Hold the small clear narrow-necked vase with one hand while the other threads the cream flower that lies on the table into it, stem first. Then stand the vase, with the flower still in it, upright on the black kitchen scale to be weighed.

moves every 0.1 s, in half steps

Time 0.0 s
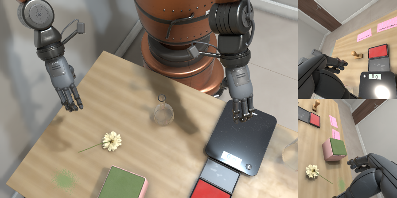C563 R435655337500600500528500404081t513490603i518589604m503589605r489590602e421554413 L536656324500600500472500596081t513510603i518411604m503411605r489410602e533563410

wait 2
Ri501500500r500491501
Rm501500500r500464495
Ri502500500m502500500r502447472
Rr502458456
Rr502482465
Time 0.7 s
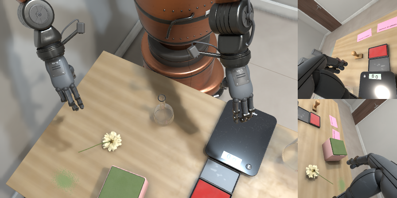C563 R435655337500600500528500404081t513490603i520589604m505589605r491536576e421554413 L536656324500600500472500596081t513510603i518411604m503411605r489410602e533563410

Rr501497483
Rr500499494
Rt500501500i500499500m500499500r500500495
R501502498t500512501i500485501m500488500 L499504504499500504500
R502506494t500512501 L495510509496498507500
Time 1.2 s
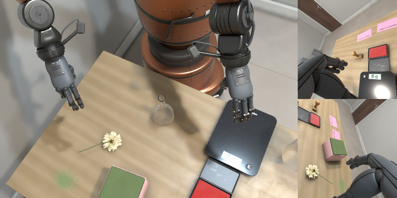C563 R435655336500600500528500404079t513493604i520584605m505586605r491533556e421554413 L535656324499600500472500596081t513510603i518411604m503411605r489410602e533563410

R502510492499498502500t500514501i500488500m500488500 L493514515494496511500
R502512492t500513500i500489500m500488500 L490516518494494513500
R503514490499498502500t500511500i500495500m500488500 L492516518491494514500
R503514490499498504500t500505500i500495500m500495500 L491516520491494516500
R503516490t500501500i500499500 L489520522490494518500
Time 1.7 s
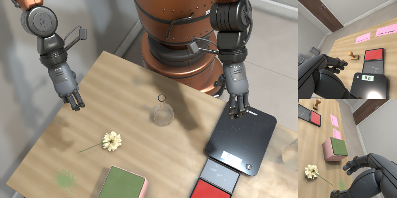C563 R436659334498600499529500404044t513511605i520568605m505567605r491534555e421557409 L533660328487599492468503595081t513510603i518411604m503411605r489410602e529562411

R506518489499498504500t500510499i500494500m500496499r500500499 L486524523489494520500
R506520489t500500499i500499500m500499500r500501500 L486526525489494522500
R504520487499498504500t501512498i500493499m500492499r500500499 L486526529489492522500
R504520487499498504500t500497500i500501500m500500501r500500501 L486528531489492522500
R504520487499498504500m500501500 L486528529488492523500
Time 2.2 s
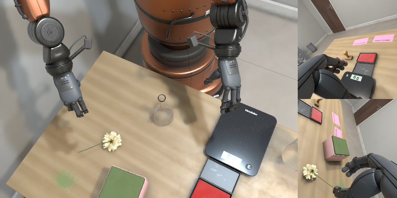C563 R437664331495600499531500405031t513519604i520562605m505563605r492534555e422561405 L529667335469593481461506592081t513510603i518411604m503411605r489410602e523565412

R505522485499498504500 L486530529488492523500
R506522483497498503500 L485530527488492523500
R505522485497498503500 L483530526486492525500e487532489
R505522485499498504500 L485530527486490525500
R506522483499498504500 L484530530488492525500
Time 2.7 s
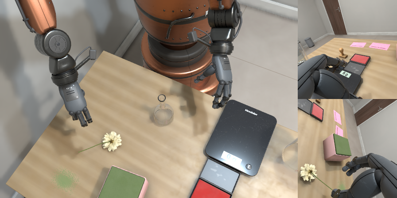C563 R438670326492600497533500405039t513513604i520565605m505566605r491534556e422566399 L524675342452581467452507587081t513510603i518411604m503411605r489410602e520572409

R506524483499498504500 L484532530488492525500
R505522485499496504500 L483532532486492525500
R504522487499496504500 L484532530486492523500e492548485
R504520487499498504500 L484532529488492523500
R506522487499498504500 L484530529488492523500
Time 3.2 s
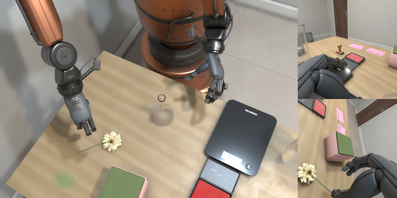C563 R439676322489599496535500406039t513513604i520565605m505566605r491534556e424572394 L519682349440566455445506583081t513510603i518411604m503411605r489410602e520584405

R504520487 L488528530489492522500
R502518486499498504500 L489526528489492520500
R502516488 L488526525489494520500
R505514491499498502500 L487524521489494520500e497552495
R505514491499498502500 L488522519490494518500
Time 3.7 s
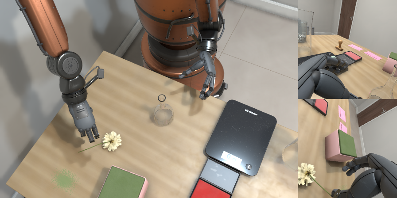C563 R440681318486599495537500407039t513513604i520565605m505566605r491534556e425576391 L515690356432546444438503578081t513510603i518411604m503411605r489410602e520597402

R505514491499498502500 L488520519491496514500
R502512492 L491518516494496513500
R500510494497500503500 L491516514494496513500
R499508496 L494512511495496509500
hold
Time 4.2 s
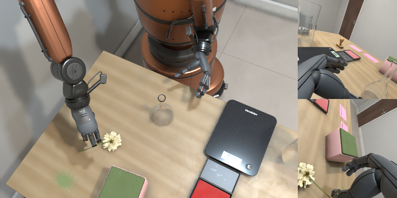C563 R441685316484599493537500407039t513513604i520565605m505566605r491534556e426580389 L513694360429535438434500575081t513510603i518411604m503411605r489410602e520607402

hold
hold
hold
R500504500t500505500i500495500m500495500 L495504496
R499510502 L488506492
R499514502501498498500i500495500m500495500 L486508491
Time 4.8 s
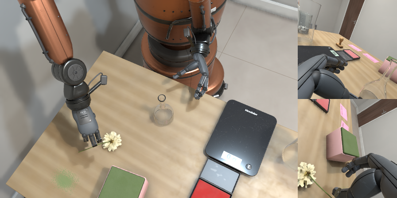C563 R440686316485599493538500407031t513517604i520561605m505561605r491534556e426581389 L511695359429534438434500575081t513510603i518411604m503411605r489410602e520607402

R499514502t500503500m500499500 L485508489
R497518501t501515497i499492498m500493498r500500498 L485510487
R498520499t500504500i500497500m500498500r500500499 L485512487
R499520497t501513497i499493498m500492498r500500498 L482512486
R499522497t499494502i501504501m500502501r500500501 L478512482
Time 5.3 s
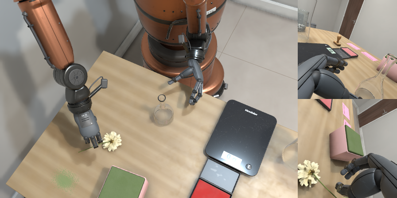C563 R440691316485599493538500408016t513527603i519555605m505556604r492534554e424586388 L507698355429534438434500575081t513510603i518411604m503411605r489410602e519610402

R496522499501498498500 L478514482
R496524501 L480516483
R496524501t500496500 L478514482e489516507
R496522499 L476514482
R496522499 L476516482
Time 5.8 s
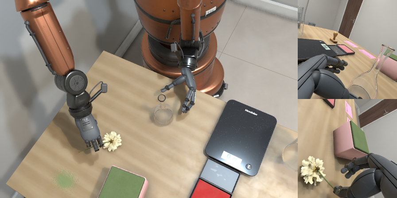C563 R439698316486599494539500408026t512520604i520559606m505558605r491534556e422592388 L500702350429534438434500575081t513510603i518411604m503411605r489410602e517614403

R498524499501498498500 L478518482
R498522499 L480518483
R497522501 L482514484
R500520500 L482512486
R498520499 L483510486
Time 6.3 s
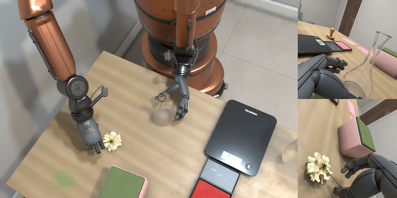C563 R439704316487599494540500408027t512520604i520559606m505558605r491534556e421598387 L495706345429534438434500575081t513510603i518411604m503411605r489410602e517619404

R496518499501500498500 L485508487
R497516501 L487508489
R498512499500498500500 L487508489
R498510499 L490506491
R500506500 L496504494
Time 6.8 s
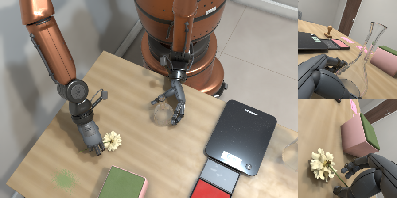C563 R438708316488599494541500409027t512520604i520559606m505558605r491534556e421603387 L492709342429534438434500575081t513510603i518411604m503411605r489410602e517622405

R500502500 L498500499
hold
hold
Rt500505500i500494500m500495500 Lt500496501i500505501m500505500r500505500
hold
Rt500505500i500494500m500495500 Lt500496501i500506501m500505500r500505500
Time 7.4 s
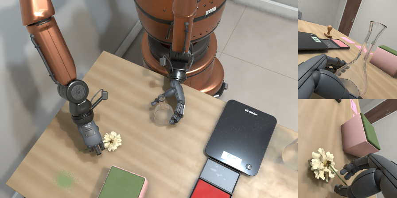C563 R438708316488599494541500409018t513524604i520554606m505554605r491534556e421603387 L492709342429534438434500575079t513507604i518416605m503415605r490415602e517622405

Rt500504500i500494500m500495500 Lt500494500i500505500m500505500r500505500
Rt500504500i500494500m500495500 Lt500494500i500505500m500505500r500505500
Rt500504500i500494500m500495500 Li500504500m500505500r500505500
Rt500504500i500493500m500495500 Lt500495500i500504500m500505500r500505500
Rt500504500i499494499m500495500 Lt500495500i500504500m500505500r500505500
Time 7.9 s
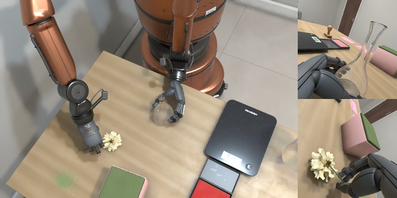C563 R438708315488599494541500409004t513529604i521545606m505547605r491534556e421603387 L492709342429534438434500575063t513499604i518424606m504422605r490422602e517622405

Rt500504500i499495499m500495500 Lt500495500i500504500m500505500r500499500
R501498503t500504500m500496500 Lt499500500i500504500m499500500r500499500
Rt500501500i500499500m500499500 Lt500498500i500499500r500501500
Rt501507497i499496498m500497498r500500499 Lt500490500i500503500m500503500r500501500
Rt502515494i498492497m499494496r500500497 Lt501482500i500508500m501506500r500503500
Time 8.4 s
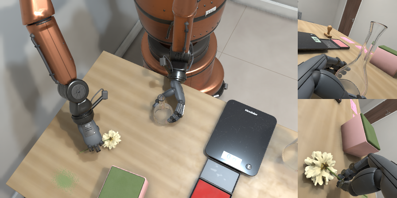C563 R438708316488599494541500409000t513533604i520541605m505542605r491534555e421603387 L492709342429534438434500575060t513497604i518425605m503423605r490422602e517622405

Rt502519492i497491496m499492495 Lt501478499i500512500m501507500r500504500
R499500502t502515494r500500498 L502502501
Rt501507497i498494497m500496498r500500498 Lt500479498i499512499m500508499r500504500
Rt501503499i500498499m500498499r500500498
Rr500500498 Li499511500r500504500
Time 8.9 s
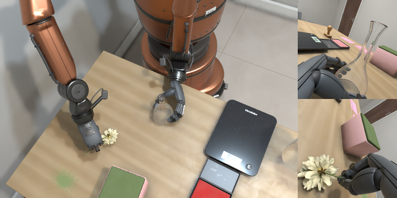C563 R438708316488599494541500409000t513538602i519539604m504541604r492534551e421603388 L492709342429534438434500575058t513496605i518427605m504424605r490423602e517623405

Rr500500498
Rr500500498
R501498498r500501498
Rr500501498
hold
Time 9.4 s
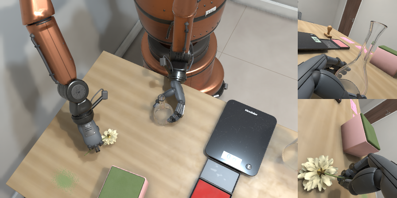C563 R438708316488599494541500409000t513538603i519539604m504541604r491535548e421603387 L492709342429534438434501575058t514496605i518426606m504424605r490423602e517623405

Rr500501499
hold
Rm500498499
Rt500501500i500499500m500499500
Rt500499500i500501500m500501500r500499500
Rt500497500i500503500m500503500
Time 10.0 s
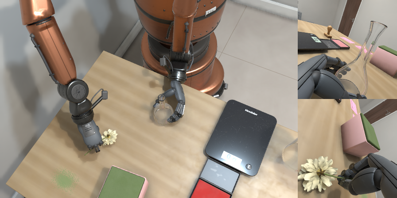C563 R438708316488599494541500409000t513536603i519540604m504542604r491535547e421603387 L492709342429534438434501575058t514496605i518426606m504424605r490423602e517623405

Rt500495500i501507501m500505500
Rt500487501i502516501m500514501r500499504
Rt500488501i500514500
Rt500490501i500510500m501509501r500500506
Ri500505500m501504500
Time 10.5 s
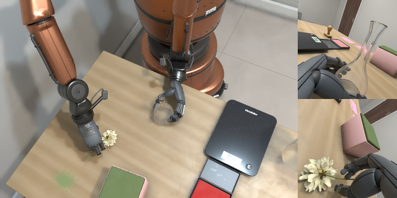C563 R438708316488599494541500409021t513523604i520556605m505556605r492534553e421603387 L492709342429534438434501575058t514496605i518426606m504424605r490423602e517623405

Rr500500503
Rm500501500r500500502
hold
hold
Lt498478498r500504501
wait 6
R500500500500496500500 L499492502
R500502500500492500500 L499484502
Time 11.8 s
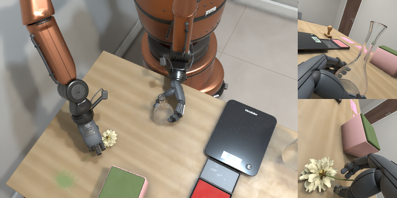C563 R438708316488599494542500409024t513521604i520557605m505558605r492534555e421603388 L492708342429535438434500575058t512496604i517426606m503424605r489423602e517622405

R500500500500488500500 L500480500499504502500
R502500501500486500500 L500482500499506502500t501479498r501503500
R502498501500484500500 L502484501500508500500
R502498501500482500500 L502488501500512500500
R500498500500480500500 L503488497500514500500e501490498
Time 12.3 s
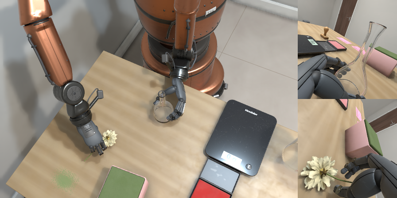C563 R438708316489599492554500416024t513521604i520557605m505558605r492534555e418606389 L492704342425534443439500579058t511496604i517426606m503424605r490422602e517618404

R499498497500480500500 L503488497500514500500
R499498497500480500500 L501488498500514500500
R500500500500480500500 L501490498500514500500
R500498500500478500500 L501492498500514500500t502479498
R502500501500478500500 L502494501500512500500
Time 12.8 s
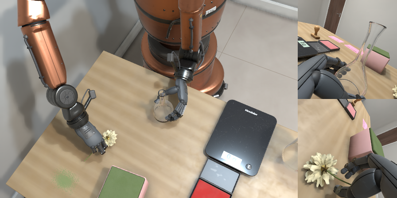C563 R438708315490599491569500428024t513521604i520557605m505558605r492534555e417610391 L492702342419534453450500587058t512496604i517426606m503424605r490422602e519615403

R502500501500480500500 L502494501500512500500
R499498502500482500500 L501494498500512500500
R499498502500484500500 L500496500500512500500
R500498500500486500500 L500498500500510500500
R501498498500488500500 L502498501498508499500
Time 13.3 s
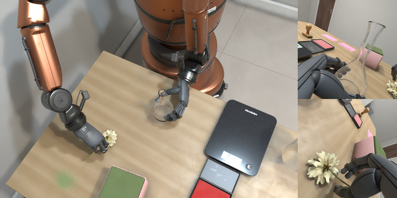C563 R438708315492599489580500440024t513521604i520557605m505558605r492534555e417614392 L492701342414534462459500591058t512495604i517426606m503424605r490422602e520615402

R500500500500490500500 L502498501500506500500
R500500500500494500500 L500498500500504500500
L500498500
hold
Lt502479498r500503500
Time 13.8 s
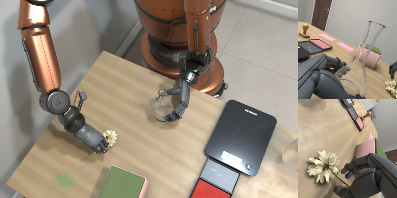C563 R438708315492599489583500444024t513521604i520557605m505558605r492534555e417615391 L492701342413534464462500593058t512495604i517426606m503424605r490422602e521615402

Rt500504500i500496500m500495500
R501498503495500503500
R501498503492500506500t500504500i500496500m500495500
R499498502489500507500t500503500i500496500m500496500
R499500502487500508500t500503500
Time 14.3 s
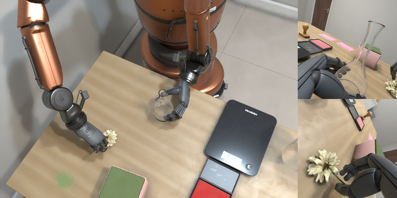C563 R438708315488598483583500444013t513526604i520552605m505551605r492534555e416614392 L492701342413534464462500593058t513495604i517426606m503424605r489423602e521615402

R499500502487500508500t500501500i500499500
R499498502489500507500t500504499i499498499m500497499r500500498
R499498502494500504500t500501500i500499500m500499500r500499500
Rt500504499i500498500m500498499r500500499
Ri500498500r500500498
Rt499500500i499500500m500501500r500500501
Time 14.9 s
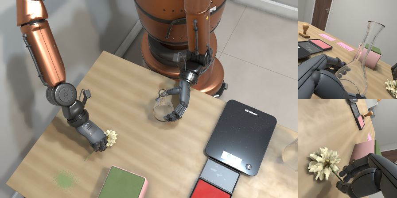C563 R438708315484596476583500444007t513530604i520550605m505549604r492534554e414613394 L492701342413534464462500593058t513495604i517426606m503424605r489423602e521615402

Rt499498501i500501500m500502501
hold
R500502500
hold
R500502500
hold
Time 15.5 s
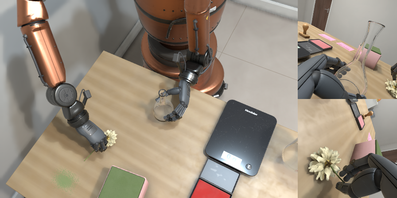C563 R438709315484596477583500444009t512528604i520550605m505550605r492534556e414613394 L492701342413534464462500593058t513495604i517426606m503424605r489423602e521615402

hold
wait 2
Rt500505500i500496500m500495500
hold
Rt500505500i500496500m500495500
Rt500505500i500496500m500495500
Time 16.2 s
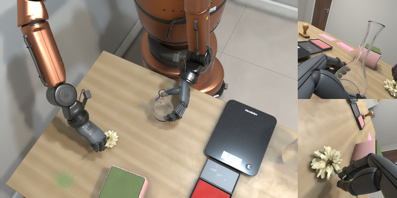C563 R438709315484596477583500444000t512533605i520546605m505545606r492534556e414613394 L492701342413534464462500593058t513495604i517426606m503424605r489423602e521615402

Rt500503500i500496500
Rt500502499i500499500m500499499
Rt501507497i499499499m500498498r500500498
hold
Ri499498499m500496499r500500497
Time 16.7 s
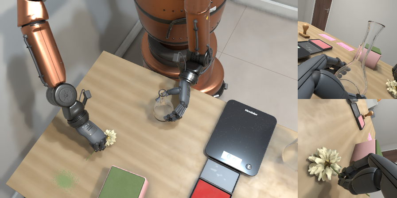C563 R438709315484596477583500444000t513537603i520545605m505543605r492534554e414613394 L492701342413534464462500593058t513495604i517426606m503424605r489423602e521615402

Rt500504499
R500496500r500500498 Lt500479498r500503500
R500492500r500500498
R502488501
R502486501r500501498
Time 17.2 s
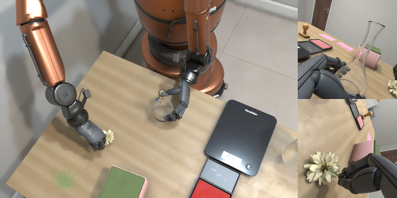C563 R438707315484596477583500444000t513537604i519544605m506543605r492534551e414612394 L492701342413534464462500593057t513495604i517426606m503424605r489423602e521615402

R502484501
R499484502r500501499
R499486502
R499488502
R500488500
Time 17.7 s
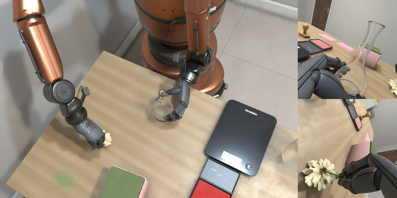C563 R438704315484596477583500444000t513537604i519544605m506543605r492535549e413609394 L492701342413534464462500593057t513495604i517426606m503424605r489423602e521615402

R500490500
R500494500
hold
R500498500
hold
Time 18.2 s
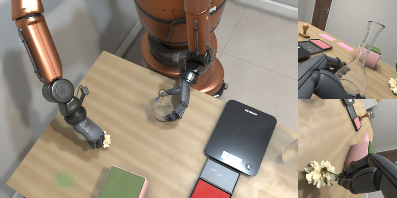C563 R438703315484596477583500444000t513537604i519544605m506543605r492535549e413608394 L492701342413534464462500593057t513495604i517426606m503424605r489423602e521615402

hold
hold
R500504500
R500510500
R500514500
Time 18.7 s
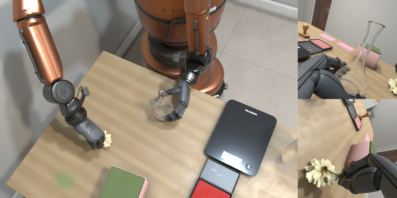C563 R438704315484596477583500444000t513537604i519544605m506543605r492535549e413609394 L492701342413534464462500593057t513495604i517426606m503424605r489423602e521615402

R500514500
R500516500
R501518503t500502500m499499499
R501516503i500499500r500500501
R502512501t500502499m500498499
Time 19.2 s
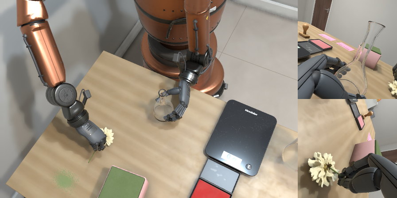C563 R438708315484596477583500444000t513536604i519544605m505543605r492535550e414613394 L492701342413534464462500593057t513495604i517426606m503424605r489423602e521615402

R500508500t500503499
R500502500
hold
hold
hold
hold
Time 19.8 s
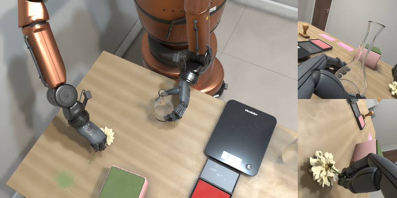C563 R438709315484596477583500444000t513536604i519544605m506543605r492535550e414614394 L492701342413534464462500593057t513495604i517426606m503424605r489423602e521615402

Rt500495500i501506501m500505500r500499502
Rt499481501i502514501m500516501r500499504
Rt499472501i501524501m501523501r500499504
Rt500476500i500520500m499523500r500500503
Ri499514499m499515499
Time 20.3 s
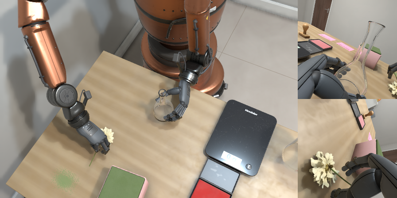C563 R438709315484596477583500444045t513510605i521568606m506568606r492534555e414614394 L492701342413534464462500593057t513495604i517426606m503424605r489423602e521615402

hold
hold
hold
hold
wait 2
R499488502t500488500i500512500m500512500
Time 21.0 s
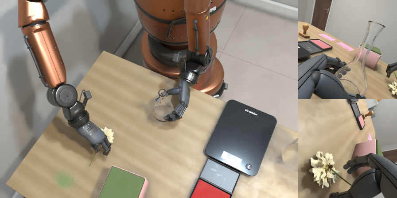C563 R438709315484596477583500444054t513506605i520572605m505573605r492534555e414614394 L492701342413534464462500593057t513495604i517426606m503424605r489423602e521615402

R499476502t500483499i500517499m500518500
R499470502
R501470503
R504472501503500499500
R506476502506500496500i500501500
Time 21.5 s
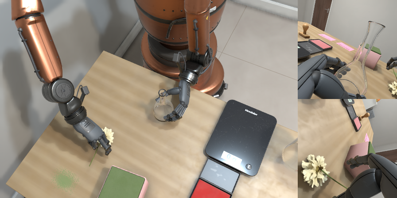C563 R438702315485596478583500444081t513490603i520589604m505590605r492534555e413607394 L492701342413534464462500593057t513495604i517426606m503424605r489423602e521615402

R508480507509500492500
R513484511511500493500e506480494 Le500498500
R518488514511500493500
R520490517509498492500
R515494518508500494500
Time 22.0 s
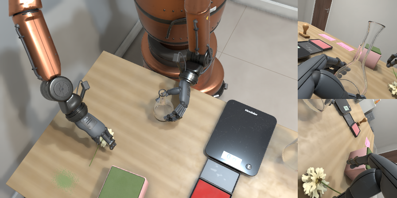C563 R442698319491599486583499444081t513490603i520589604m505590605r492534555e414603393 L492701342413534464462500593057t513495604i517426606m503424605r489423602e521615402

R512498514508500496500
R510500509
hold
R500498500
hold
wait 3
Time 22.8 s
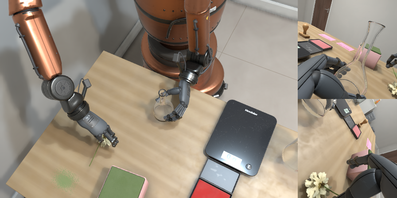C563 R444698320493599489583500444081t513490603i520589604m505590605r492534555e414602393 L492701342413534464462500593057t513495604i517426606m503424605r489423602e521615402

Ri499500500r500499504
Ri498500500m499500500r500500521
Ri498500500r498523542
Rm498500500r497546541
Ri499500500m499500500r497553523
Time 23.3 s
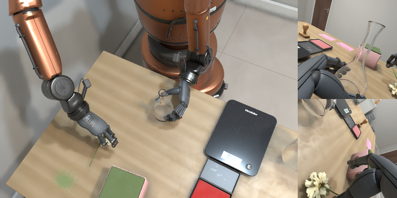C563 R444698320492599489583500444081t513490603i518589604m504590605r489564602e414602393 L492701342413534464462500593057t513495604i517426606m503424605r489423602e521615402

Rr500531505
Rr501515498
Rr501507498
R499500502500498500500
R499500504503496499500r500502500
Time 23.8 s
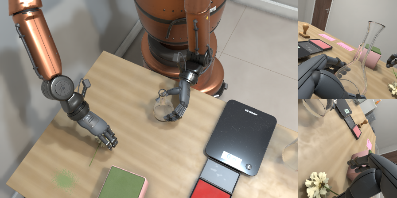C563 R444698320493599489583500445081t513490603i518589604m503590605r489590602e414602393 L492701342413534464462500593057t513495604i517426606m503424605r489423602e521615402

R498500506503494497500
R498502508505490497500
R498506508505490497500
R498508508505488497500
R496512507505488497500
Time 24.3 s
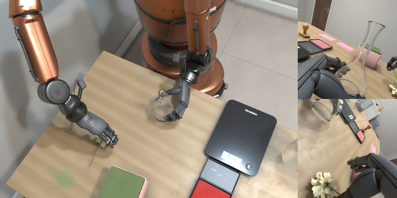C563 R443700322496600493588500453081t513490603i518589604m503590605r489590602e414605393 L492701342413534464462500593057t513495604i517426606m503424605r489423602e521615402

R496516507508486496500
R496518505508486496500
R499520504507486498500
R499522504505488497500
R500522506505490497500
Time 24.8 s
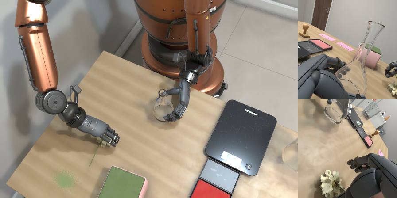C563 R442706324500600499593500464081t513490603i518589604m503590605r489590602e417613391 L492701342413534464462500593057t513495604i517426606m503424605r489423602e521615402

R500524506505492497500
R499526502
R499528502500500500500
R501526504
R501520504
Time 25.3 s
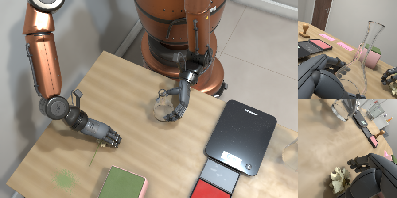C563 R442713325500600500594500466081t513490603i518589604m503590605r489590602e420620390 L492701342413534464462500593057t513495604i517426606m503424605r489423602e521615402

hold
hold
hold
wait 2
R499500497t500504501i500495501m500495500r500495500
R495500496
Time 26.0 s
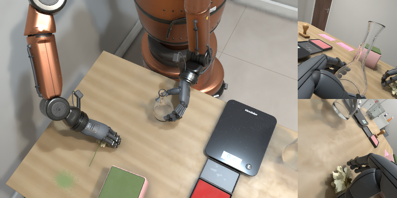C563 R442714324500600500594500466081t513492604i518586605m503587605r490587602e420621390 L492701342413534464462500593057t513495604i517426606m503424605r489423602e521615402

Rt500507501i500494501m500495500r500496500
Rt500507500i500494500m500495500r500496500
Rm500495500r500496500
Rt500504500i500496500m500495500r500496500
Rt500506500i500495500m500495500r500496500
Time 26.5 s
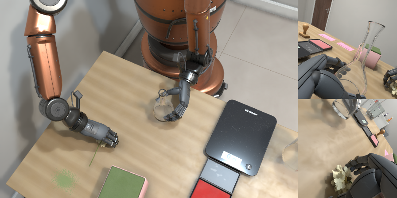C563 R442714324500600500594500466066t513500604i517578605m504579605r490581602e421622390 L492701342413534464462500593057t513495604i517426606m503424605r489423602e521615402

Rt500506500i500495500m500495500r500496500
Rt500505500i500496500m500495500r500496500
Rt500505500i500495500m500495500r500496500
Rt500501500i500495500m499500500r500495500
Ri500499500m500501500r500495500
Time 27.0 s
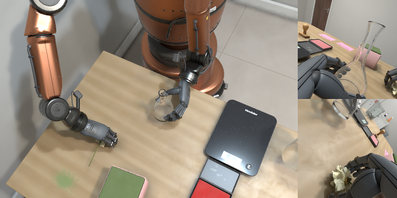C563 R442714324500600500594500466056t513505604i517572605m503575605r490574602e421622390 L492701342413534464462500593057t513495604i517426606m503424605r489423602e521615402

Rt500505500i500499500m500499500r500494500
Rt500509500i500497500m500497500
hold
Ri500495500m500496500r500498500
Rt500506500i500494500r500498500 Lt499479498i501511499m500507500r501503500
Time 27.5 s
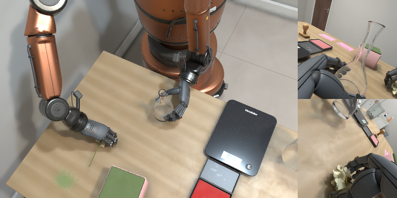C563 R442714324500600500594500466052t513508604i517571605m503574606r490569602e421622390 L492701342413534464462500593057t513495604i517426606m503424605r489423602e521615402

Rt500506500r500498500
Rt500507500r500498500
hold
R500498500
R500494500 Lt502479499i499511500m500508500
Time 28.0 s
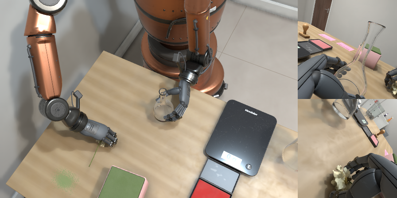C563 R442713324500600500594500466050t513510604i518570605m503573606r490567602e421622390 L492701342413534464462500593057t511495604i518426605m503424605r490422602e521615402

R501488498i500495500m500496500r500498500
R501482498
R503478499
R502476501
R499476502t500507499i500495499m500497499r500499500
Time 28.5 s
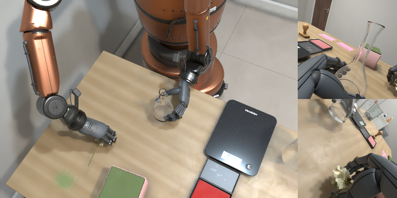C563 R442708324500600500594500466048t513510604i518569606m503572606r490566602e419618390 L492701342413534464462500593058t512495605i517426605m503424606r490422602e521615402

R497476501
R497478501 Lt503479498m500508499
R498480499
R500486500
R500492500
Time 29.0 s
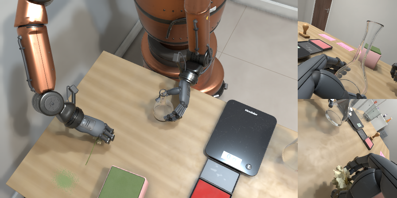C563 R442704324500600500594500466045t513512604i518568605m503571605r490565603e418613390 L492701342413534464462500593057t514495605i517426605m503424606r490423602e521615402

Rt500506500i500494500m500496500r500498500
hold
Rt500505500i500494500m500497500r500497500
Rm500497500
Rt501505500 Lt500480498r500504500
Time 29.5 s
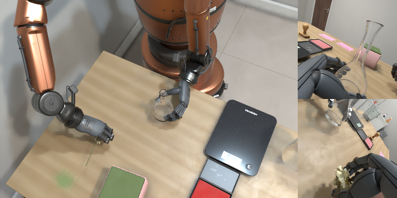C563 R441704324500600500594500466040t513515604i518565605m503568605r490562603e418613390 L492701342413534464462500593057t514495605i517426605m503424606r490423602e521615402

hold
hold
hold
hold
Rt500502500i499497499
hold
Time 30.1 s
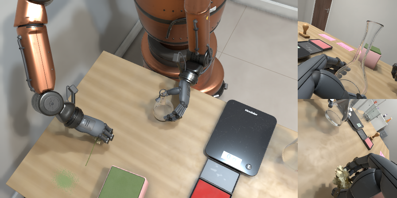C563 R441704324500600500594500466039t513515604i517565605m503568606r490562603e418613390 L492701342413534464462500593057t513495605i517426605m503424606r489423602e521615402

Lt499479498m501507499
Ri500497500
R500496500
R500488500503502497500t500502500i500498500
R499480502507506492500
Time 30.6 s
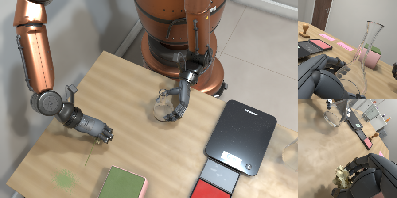C563 R441702324502600502594499465039t513515604i517565605m503567606r490562603e418613390 L492701342413534464462500593057t512495605i517426605m503424605r489423602e521615402

R501474503508508488500
R501472503509510486500m501500499
R503470503511510485500t500501500
R503468503511510485500
R506466502512510483500m500499500
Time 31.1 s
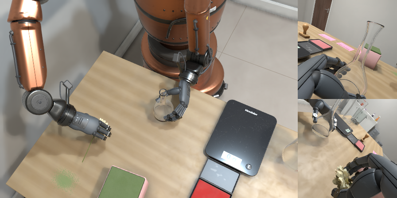C563 R442694325516598510589490456039t513515604i517565605m504568605r490562603e416611391 L492701342413534464462500593057t512495605i517426605m503424605r489423602e521615402

R506462502514512482500
R507462504514512482500
R511462506514512482500
R514458509515514480500
R516456509516516478500
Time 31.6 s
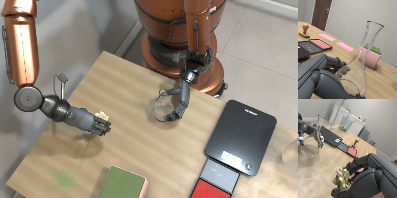C563 R446683326535591521581482444039t513515604i517565605m504567605r490562603e415609393 L492701342413534464462500593057t512495605i517426605m503424605r489423602e521615402

R516454509516516476500
R517454507518514476500
R519456506518514476500
R521454507516516476500
R522450509516516476500
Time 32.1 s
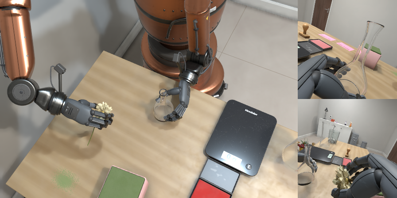C563 R452671328557577527567476429039t513514604i517565605m504567605r490562603e411605396 L492701342413534464462500593057t512495605i517426605m503424605r489423602e521615402

R523448514518516476500
R527444513518516476500
R527444513518516476500
R533442515519516475500
R539444515519516475500
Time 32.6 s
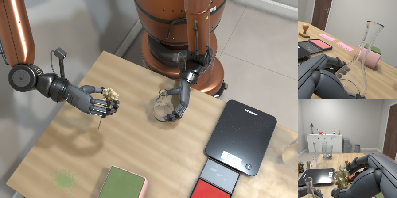C563 R460655332577557529550476416039t513515604i517565605m504567605r490562603e407599402 L492701342413534464462500593057t512495605i517426605m503424605r489423602e521615402

R543448516516516476500
R548452515516516476500
R548458515516516478500 Lt501479498
R545464517516514478500
R546470519516514478500
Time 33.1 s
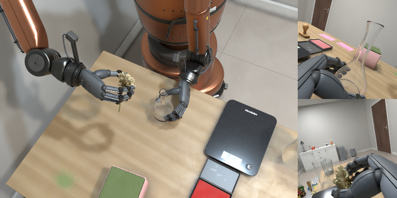C563 R472644335589538525534480408039t513515604i517565605m504567605r490562603e403594408 L492701342413534464462500593057t512495605i517426605m503424605r489423602e521615402

R548478522515514480500
R546484519514512482500
R545488517514512482500
R545492517512512483500
R547496517511510485500
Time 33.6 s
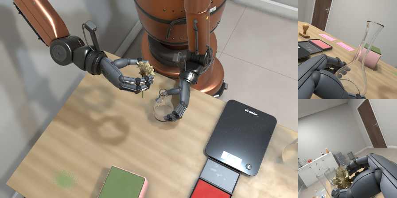C563 R486639340597517517519489402039t513515604i517565605m504567605r490562603e400600413 L492701342413534464462500593057t512495605i517426605m503424605r489423602e521615402

R545496517511510485500
R544496519509510486500
R543498518508508488500
R537498514508506490500
R523498507504504493500
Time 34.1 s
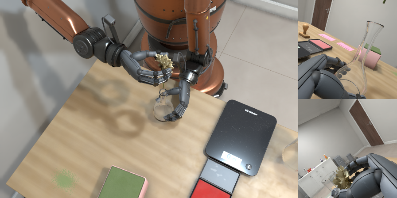C563 R497638344599504510511496401039t513515604i517565605m504567605r490562603e398614416 L492701342413534464462500593057t512495605i517426605m503424605r489423602e521615402

hold
hold
hold
R500504500
R501508498
R499512497
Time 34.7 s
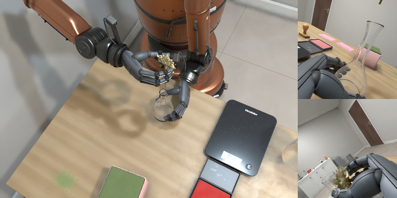C563 R497639344599504510510496401039t513515604i517565605m504567605r490562603e398616416 L492701342413534464462500593057t512495605i517426605m503424605r489423602e521615402

R497514497
R497514497
R497514497
R499512497 Lt502479498r500504500
R499508497
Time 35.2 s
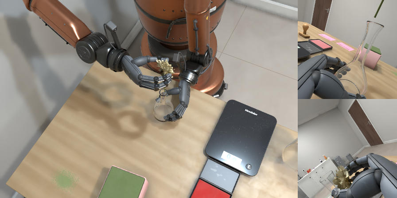C563 R496643343599504510510496401039t513515604i517565605m504567605r490562603e399618415 L492701342413534464462500593057t513495605i517426605m503424605r489423602e521615402

hold
hold
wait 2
R497504501
R497508501
R497510503
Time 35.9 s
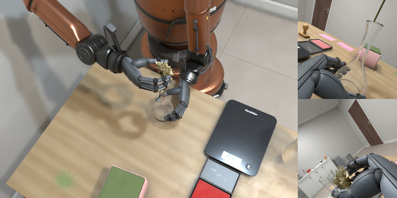C563 R496645343599504510510496401039t513515604i517565605m504567605r490562603e399618415 L492701342413534464462500593057t514495605i517426605m503424605r489423602e521615402

R497510503
R497512501
R497512501 Lt500480498
R499514502
R499516502
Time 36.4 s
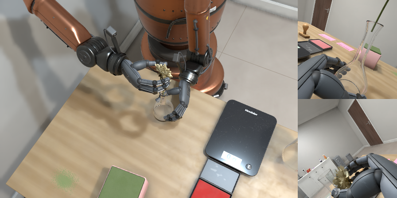C563 R495648343599504510510496401039t513515604i517565605m504567605r490562603e399620416 L492701342413534464462500593057t513495605i517426605m503424605r489423602e521615402

R502516501
R503516499
R503518499
R500520500
R499518502
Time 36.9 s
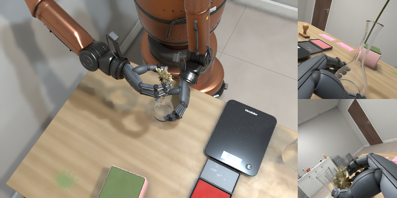C563 R495653343599504510510496401039t513515604i517565605m504567605r490562603e401623415 L492701342413534464462500593057t513495605i517426605m503424605r489423602e521615402

R499518504
R499518502 Lt499479498
R497518501
R498518499
R500518500
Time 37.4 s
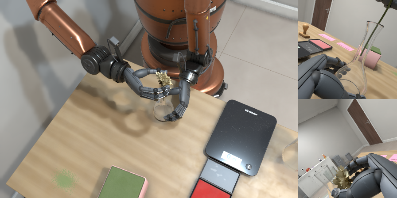C563 R495658343599504510510496401039t513515604i517565605m504567605r490562603e401626415 L492701342413534464462500593057t512495604i517426605m503424605r489423602e521615402

R502514501
R502512501
R502510501
R500510500
hold
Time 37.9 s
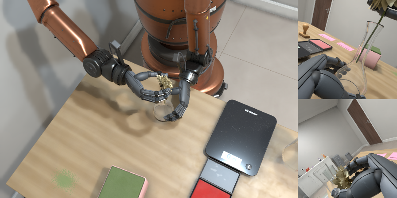C563 R495662343599504510510496401039t513515604i517565605m504567605r490562603e402628414 L492701342413534464462500593057t512495604i517426605m503424605r489423602e521615402

R499502502
hold
hold
Rt501501500i500499500
Rt500501500
R500500500t500499500i500501500m500501500r500501500
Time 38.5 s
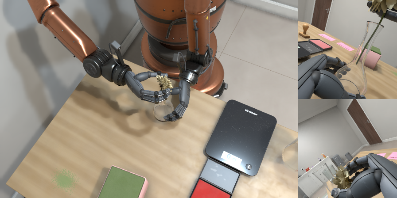C563 R495662343599504510510496401039t514514604i517565605m504567605r490562603e402629414 L492701342413534464462500593057t512495604i517426605m503424605r489423602e521615402

Rt500496500i500503500m500504500r500504500
Rt500494500i500505500m500506500r500506500
Rt500483500i500516500m500516500r500517500
Rt499478499i500519500m500519500r500524500
Rr500520499
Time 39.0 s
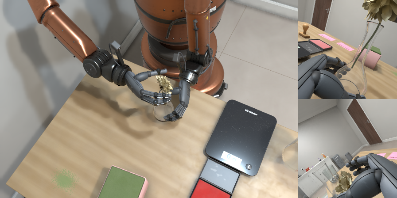C563 R495662343599504510510496401079t513494604i517585605m504586605r490584603e402629414 L492701342413534464462500593057t512495604i517426605m503424605r489423602e521615402

Ri500508499r500510499
hold
hold
Lt501480498
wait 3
R500500500
R499502502
hold
hold
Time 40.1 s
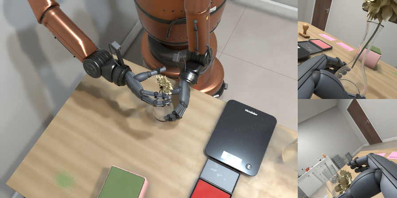C563 R495663343599504510510496401081t512489603i517588605m504590605r490590602e402629414 L492701342413534464462500593057t512495604i517426605m503424605r489423602e521615402

R502500501
hold
hold
hold
R489498501
R477496499
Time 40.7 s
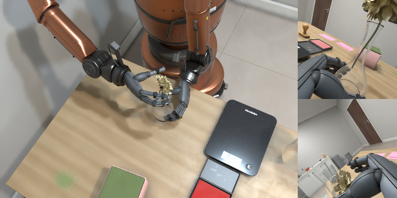C563 R493663343599504510510496401081t512489603i517588605m504590605r490590602e402628415 L492701342413534464462500593057t512495604i517426605m503424605r489423602e521615402

R469496498
R465496497
R461494498e492470499
R457492497 Lt502479498m500508499
R456492494
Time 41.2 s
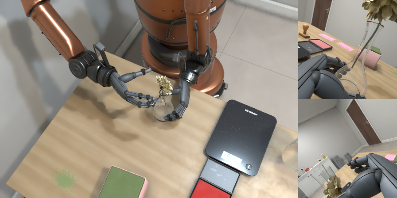C563 R483661342599504510510496401081t512489603i517588605m504590605r490590602e400622415 L492701342413534464462500593057t513495604i517426605m503424605r489423602e521615402

R454492493 L502498501
R453488495 L507494498500498500500
R455486496 L514488496500496500500
R455484496 L518486497500496500500
R457484497 L521486499500496500500
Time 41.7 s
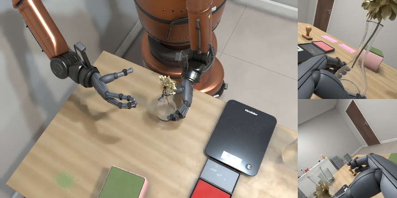C563 R471658341599504510510496401081t512489603i517588605m504590605r490590602e398615416 L495699342414534462460500592057t513495604i517426605m503424605r489423602e522613401

R457484497 L524484497500494500500e501484498
R459484495 L527482496500494500500
R461484496 L529484495500494500500
R465486497 L530486493500492500500
R471488499 L532490493501492498500
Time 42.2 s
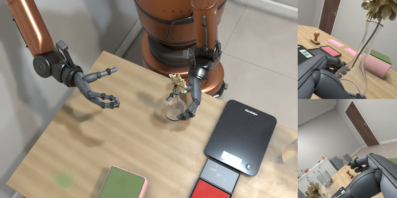C563 R461654340599504510510496401081t512489603i517588605m504590605r490590602e397610418 L502696340416534458455500589057t513495604i517426605m503424605r489423602e524609400

R477490499 L532494493501492498500
R485492499 L534496492500490500500t500479498
L537496491500490500500
L537496489500490500500
L540498488501490498500e509500497
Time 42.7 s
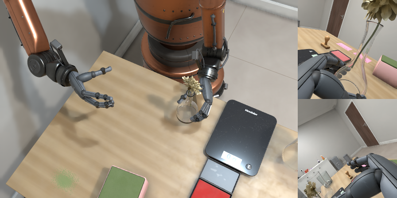C563 R458653339599504510510496401081t512489603i517588605m504590605r490590602e397608418 L512695337421535450447500585057t513495604i517426605m503424605r489423602e528608399

L542502488501490498500
L542502486500490500500
L547504484500490500500
L548500482498490499500
L547500484501490498500
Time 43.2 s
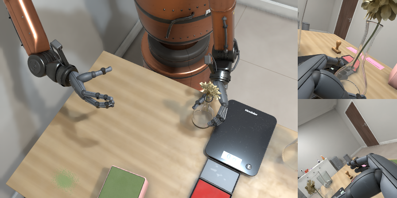C563 R458653339599504510510496401081t512489603i517588605m504590605r490590602e397608418 L523696333426536444440501580057t513495604i517426605m503424605r489423602e533609397

L545498483501490498500
L545498483500490500500e514504496
L545498485500490500500
L540500488501490498500t499480498r501504500
L538500487501490498500
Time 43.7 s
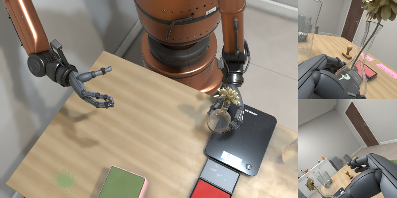C563 R458653339599504510510496401081t512489603i517588605m504590605r490590602e397608418 L536696328432537437432501573057t512495604i517427605m503424605r489423602e538610396

L537502489500490500500
L537498491500490500500
L535496490500490500500
L530496491501492498500
L526500492501492498500
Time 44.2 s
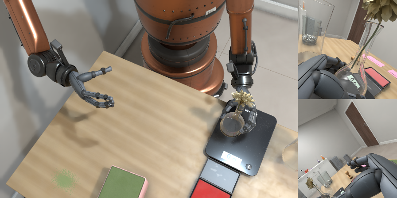C563 R458653339599504510510496401081t512489603i517588605m504590605r490590602e397608418 L545696326437537432427501568057t512495604i517427605m503424605r490423602e542610395

L526502492500492500500
L523508493500494500500
L520512492
L519518494500498500500t501479498
L518520495500496500500e506526502
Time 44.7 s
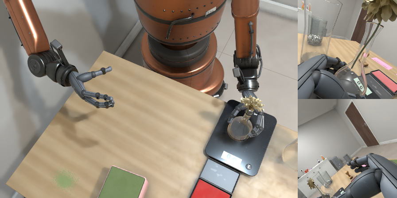C563 R458653339599504510510496401081t512489603i517588605m504590605r490590602e397608418 L551699323441538429423501564057t512495604i517427605m503424605r490423602e546613395

L516518497
L513514498498498499500
L508510501
L502502501500498500500
hold
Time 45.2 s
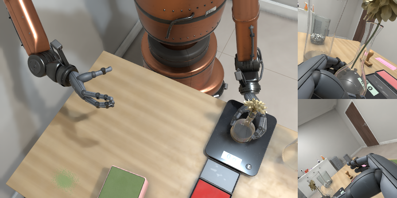C563 R458653339599504510510496401081t512489603i517588605m504590605r490590602e397608418 L554702323442537427422501563057t512495604i517427605m503424605r490423602e547618396

Lt502479498r500504500
hold
L499500502
hold
L499500502
L499500502
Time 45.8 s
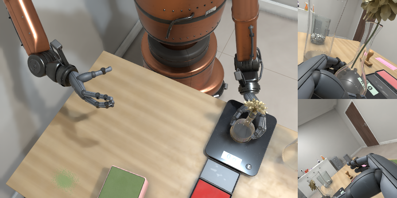C563 R458653339599504510510496401081t512489603i517588605m504590605r490590602e397608418 L553702323442537427422501563057t513495604i517427605m503424605r489423602e546618396

L500502500
L500504500
L500504500
hold
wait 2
L500500500
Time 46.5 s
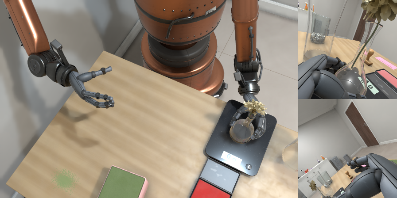C563 R458653339599504510510496401081t512489603i517588605m504590605r490590602e397608418 L553703323442537427422501563057t513495604i517427605m503424605r489423602e547619396

L500502500
hold
L500500500
hold
L499500502
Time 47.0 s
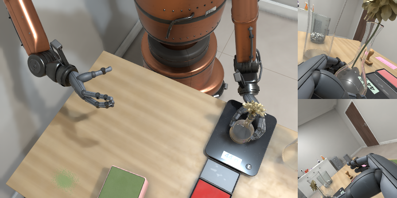C563 R458653339599504510510496401081t512489603i517588605m504590605r490590602e397608418 L553704322442537427422501563057t513495604i517427605m503424605r489423602e547619396

hold
hold
L500500500t500484499i500508500m500505500r500503500
Lt500495500i500503500m500502500r500501500
Lt500501500i500499500m500499500r500499500
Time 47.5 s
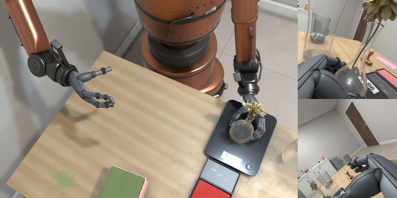C563 R458653339599504510510496401081t512489603i517588605m504590605r490590602e397608418 L553704322442537427422502563058t513496604i517426605m503424605r489423602e547619396

R500500500 Lt500503500i500497500m500497500r500497500
Lt500504500i500495500m500495500r500495500
Lt500515498i500485499m500487500r500491500
Lt500513499i500488499r500489500
Lt500508499
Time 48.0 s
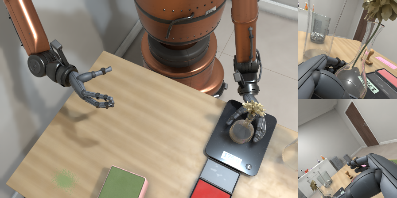C563 R458653339599504510510496401081t512489603i517588605m504590605r490590602e397608418 L553704322442537427422501563081t513510603i517412605m503412606r489413602e547619396

Lm500498500r500497500
hold
hold
hold
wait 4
L501498503
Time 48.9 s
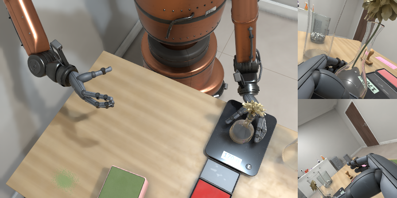C563 R458653339599504510510496401081t512489603i517588605m504590605r490590602e397608418 L553704322442537427422501563081t513511603i517411604m503410606r489410602e547619396

L505496510
L512494516
L518490523
L523488526
L524484529
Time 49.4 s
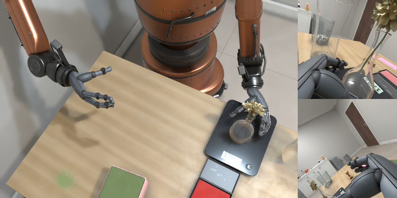C563 R458653339599504510510496401081t512489603i517588605m504590605r490590602e397608418 L557702328442538427422501563081t513511603i517411604m503410606r489410602e548616395

L524480529e503480497
L526478531
L524478531
L526474531
L527472534
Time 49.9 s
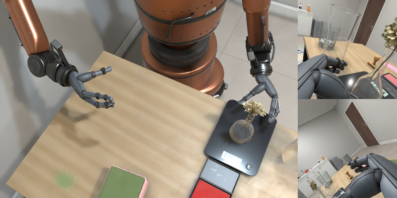C563 R458653339599504510510496401081t512489603i517588605m504590605r490590602e397608418 L564696336443537427422501562081t513511603i517411604m503410606r489410602e550610394

L525470533
L523468533
L524468531e502472501
L522466528
L519466527
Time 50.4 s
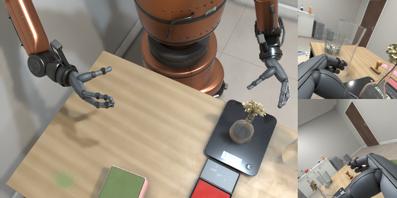C563 R458653339599504510510496401081t512489603i517588605m504590605r490590602e397608418 L570687345443538427422501562081t513511603i517411604m503410606r489410602e552603394

L519468525
L516470522
L513472517
L513474513
L511478510
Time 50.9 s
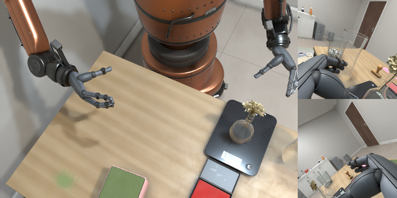C563 R458653339599504510510496401081t512489603i517588605m504590605r490590602e397608418 L574680350443537427422501562081t513511603i517411604m503410606r489410602e554596395

L507486504
hold
hold
hold
hold
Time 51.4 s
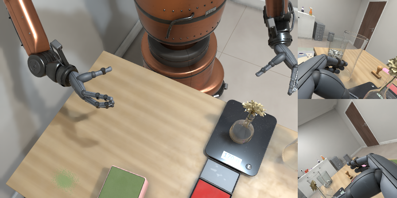C563 R458653339599504510510496401081t512489603i517588605m504590605r490590602e397608418 L575679350442537427422501563081t513511603i517411604m503410606r489410602e555595395

hold
hold
hold
hold
hold
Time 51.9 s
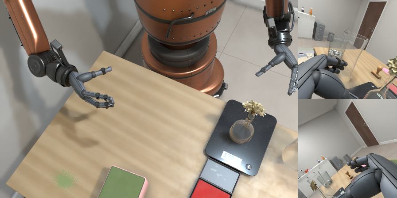C563 R458653339599504510510496401081t512489603i517588605m504590605r490590602e397608418 L575679350442537427422501563081t513511603i517411604m503410606r489410602e555595395

done
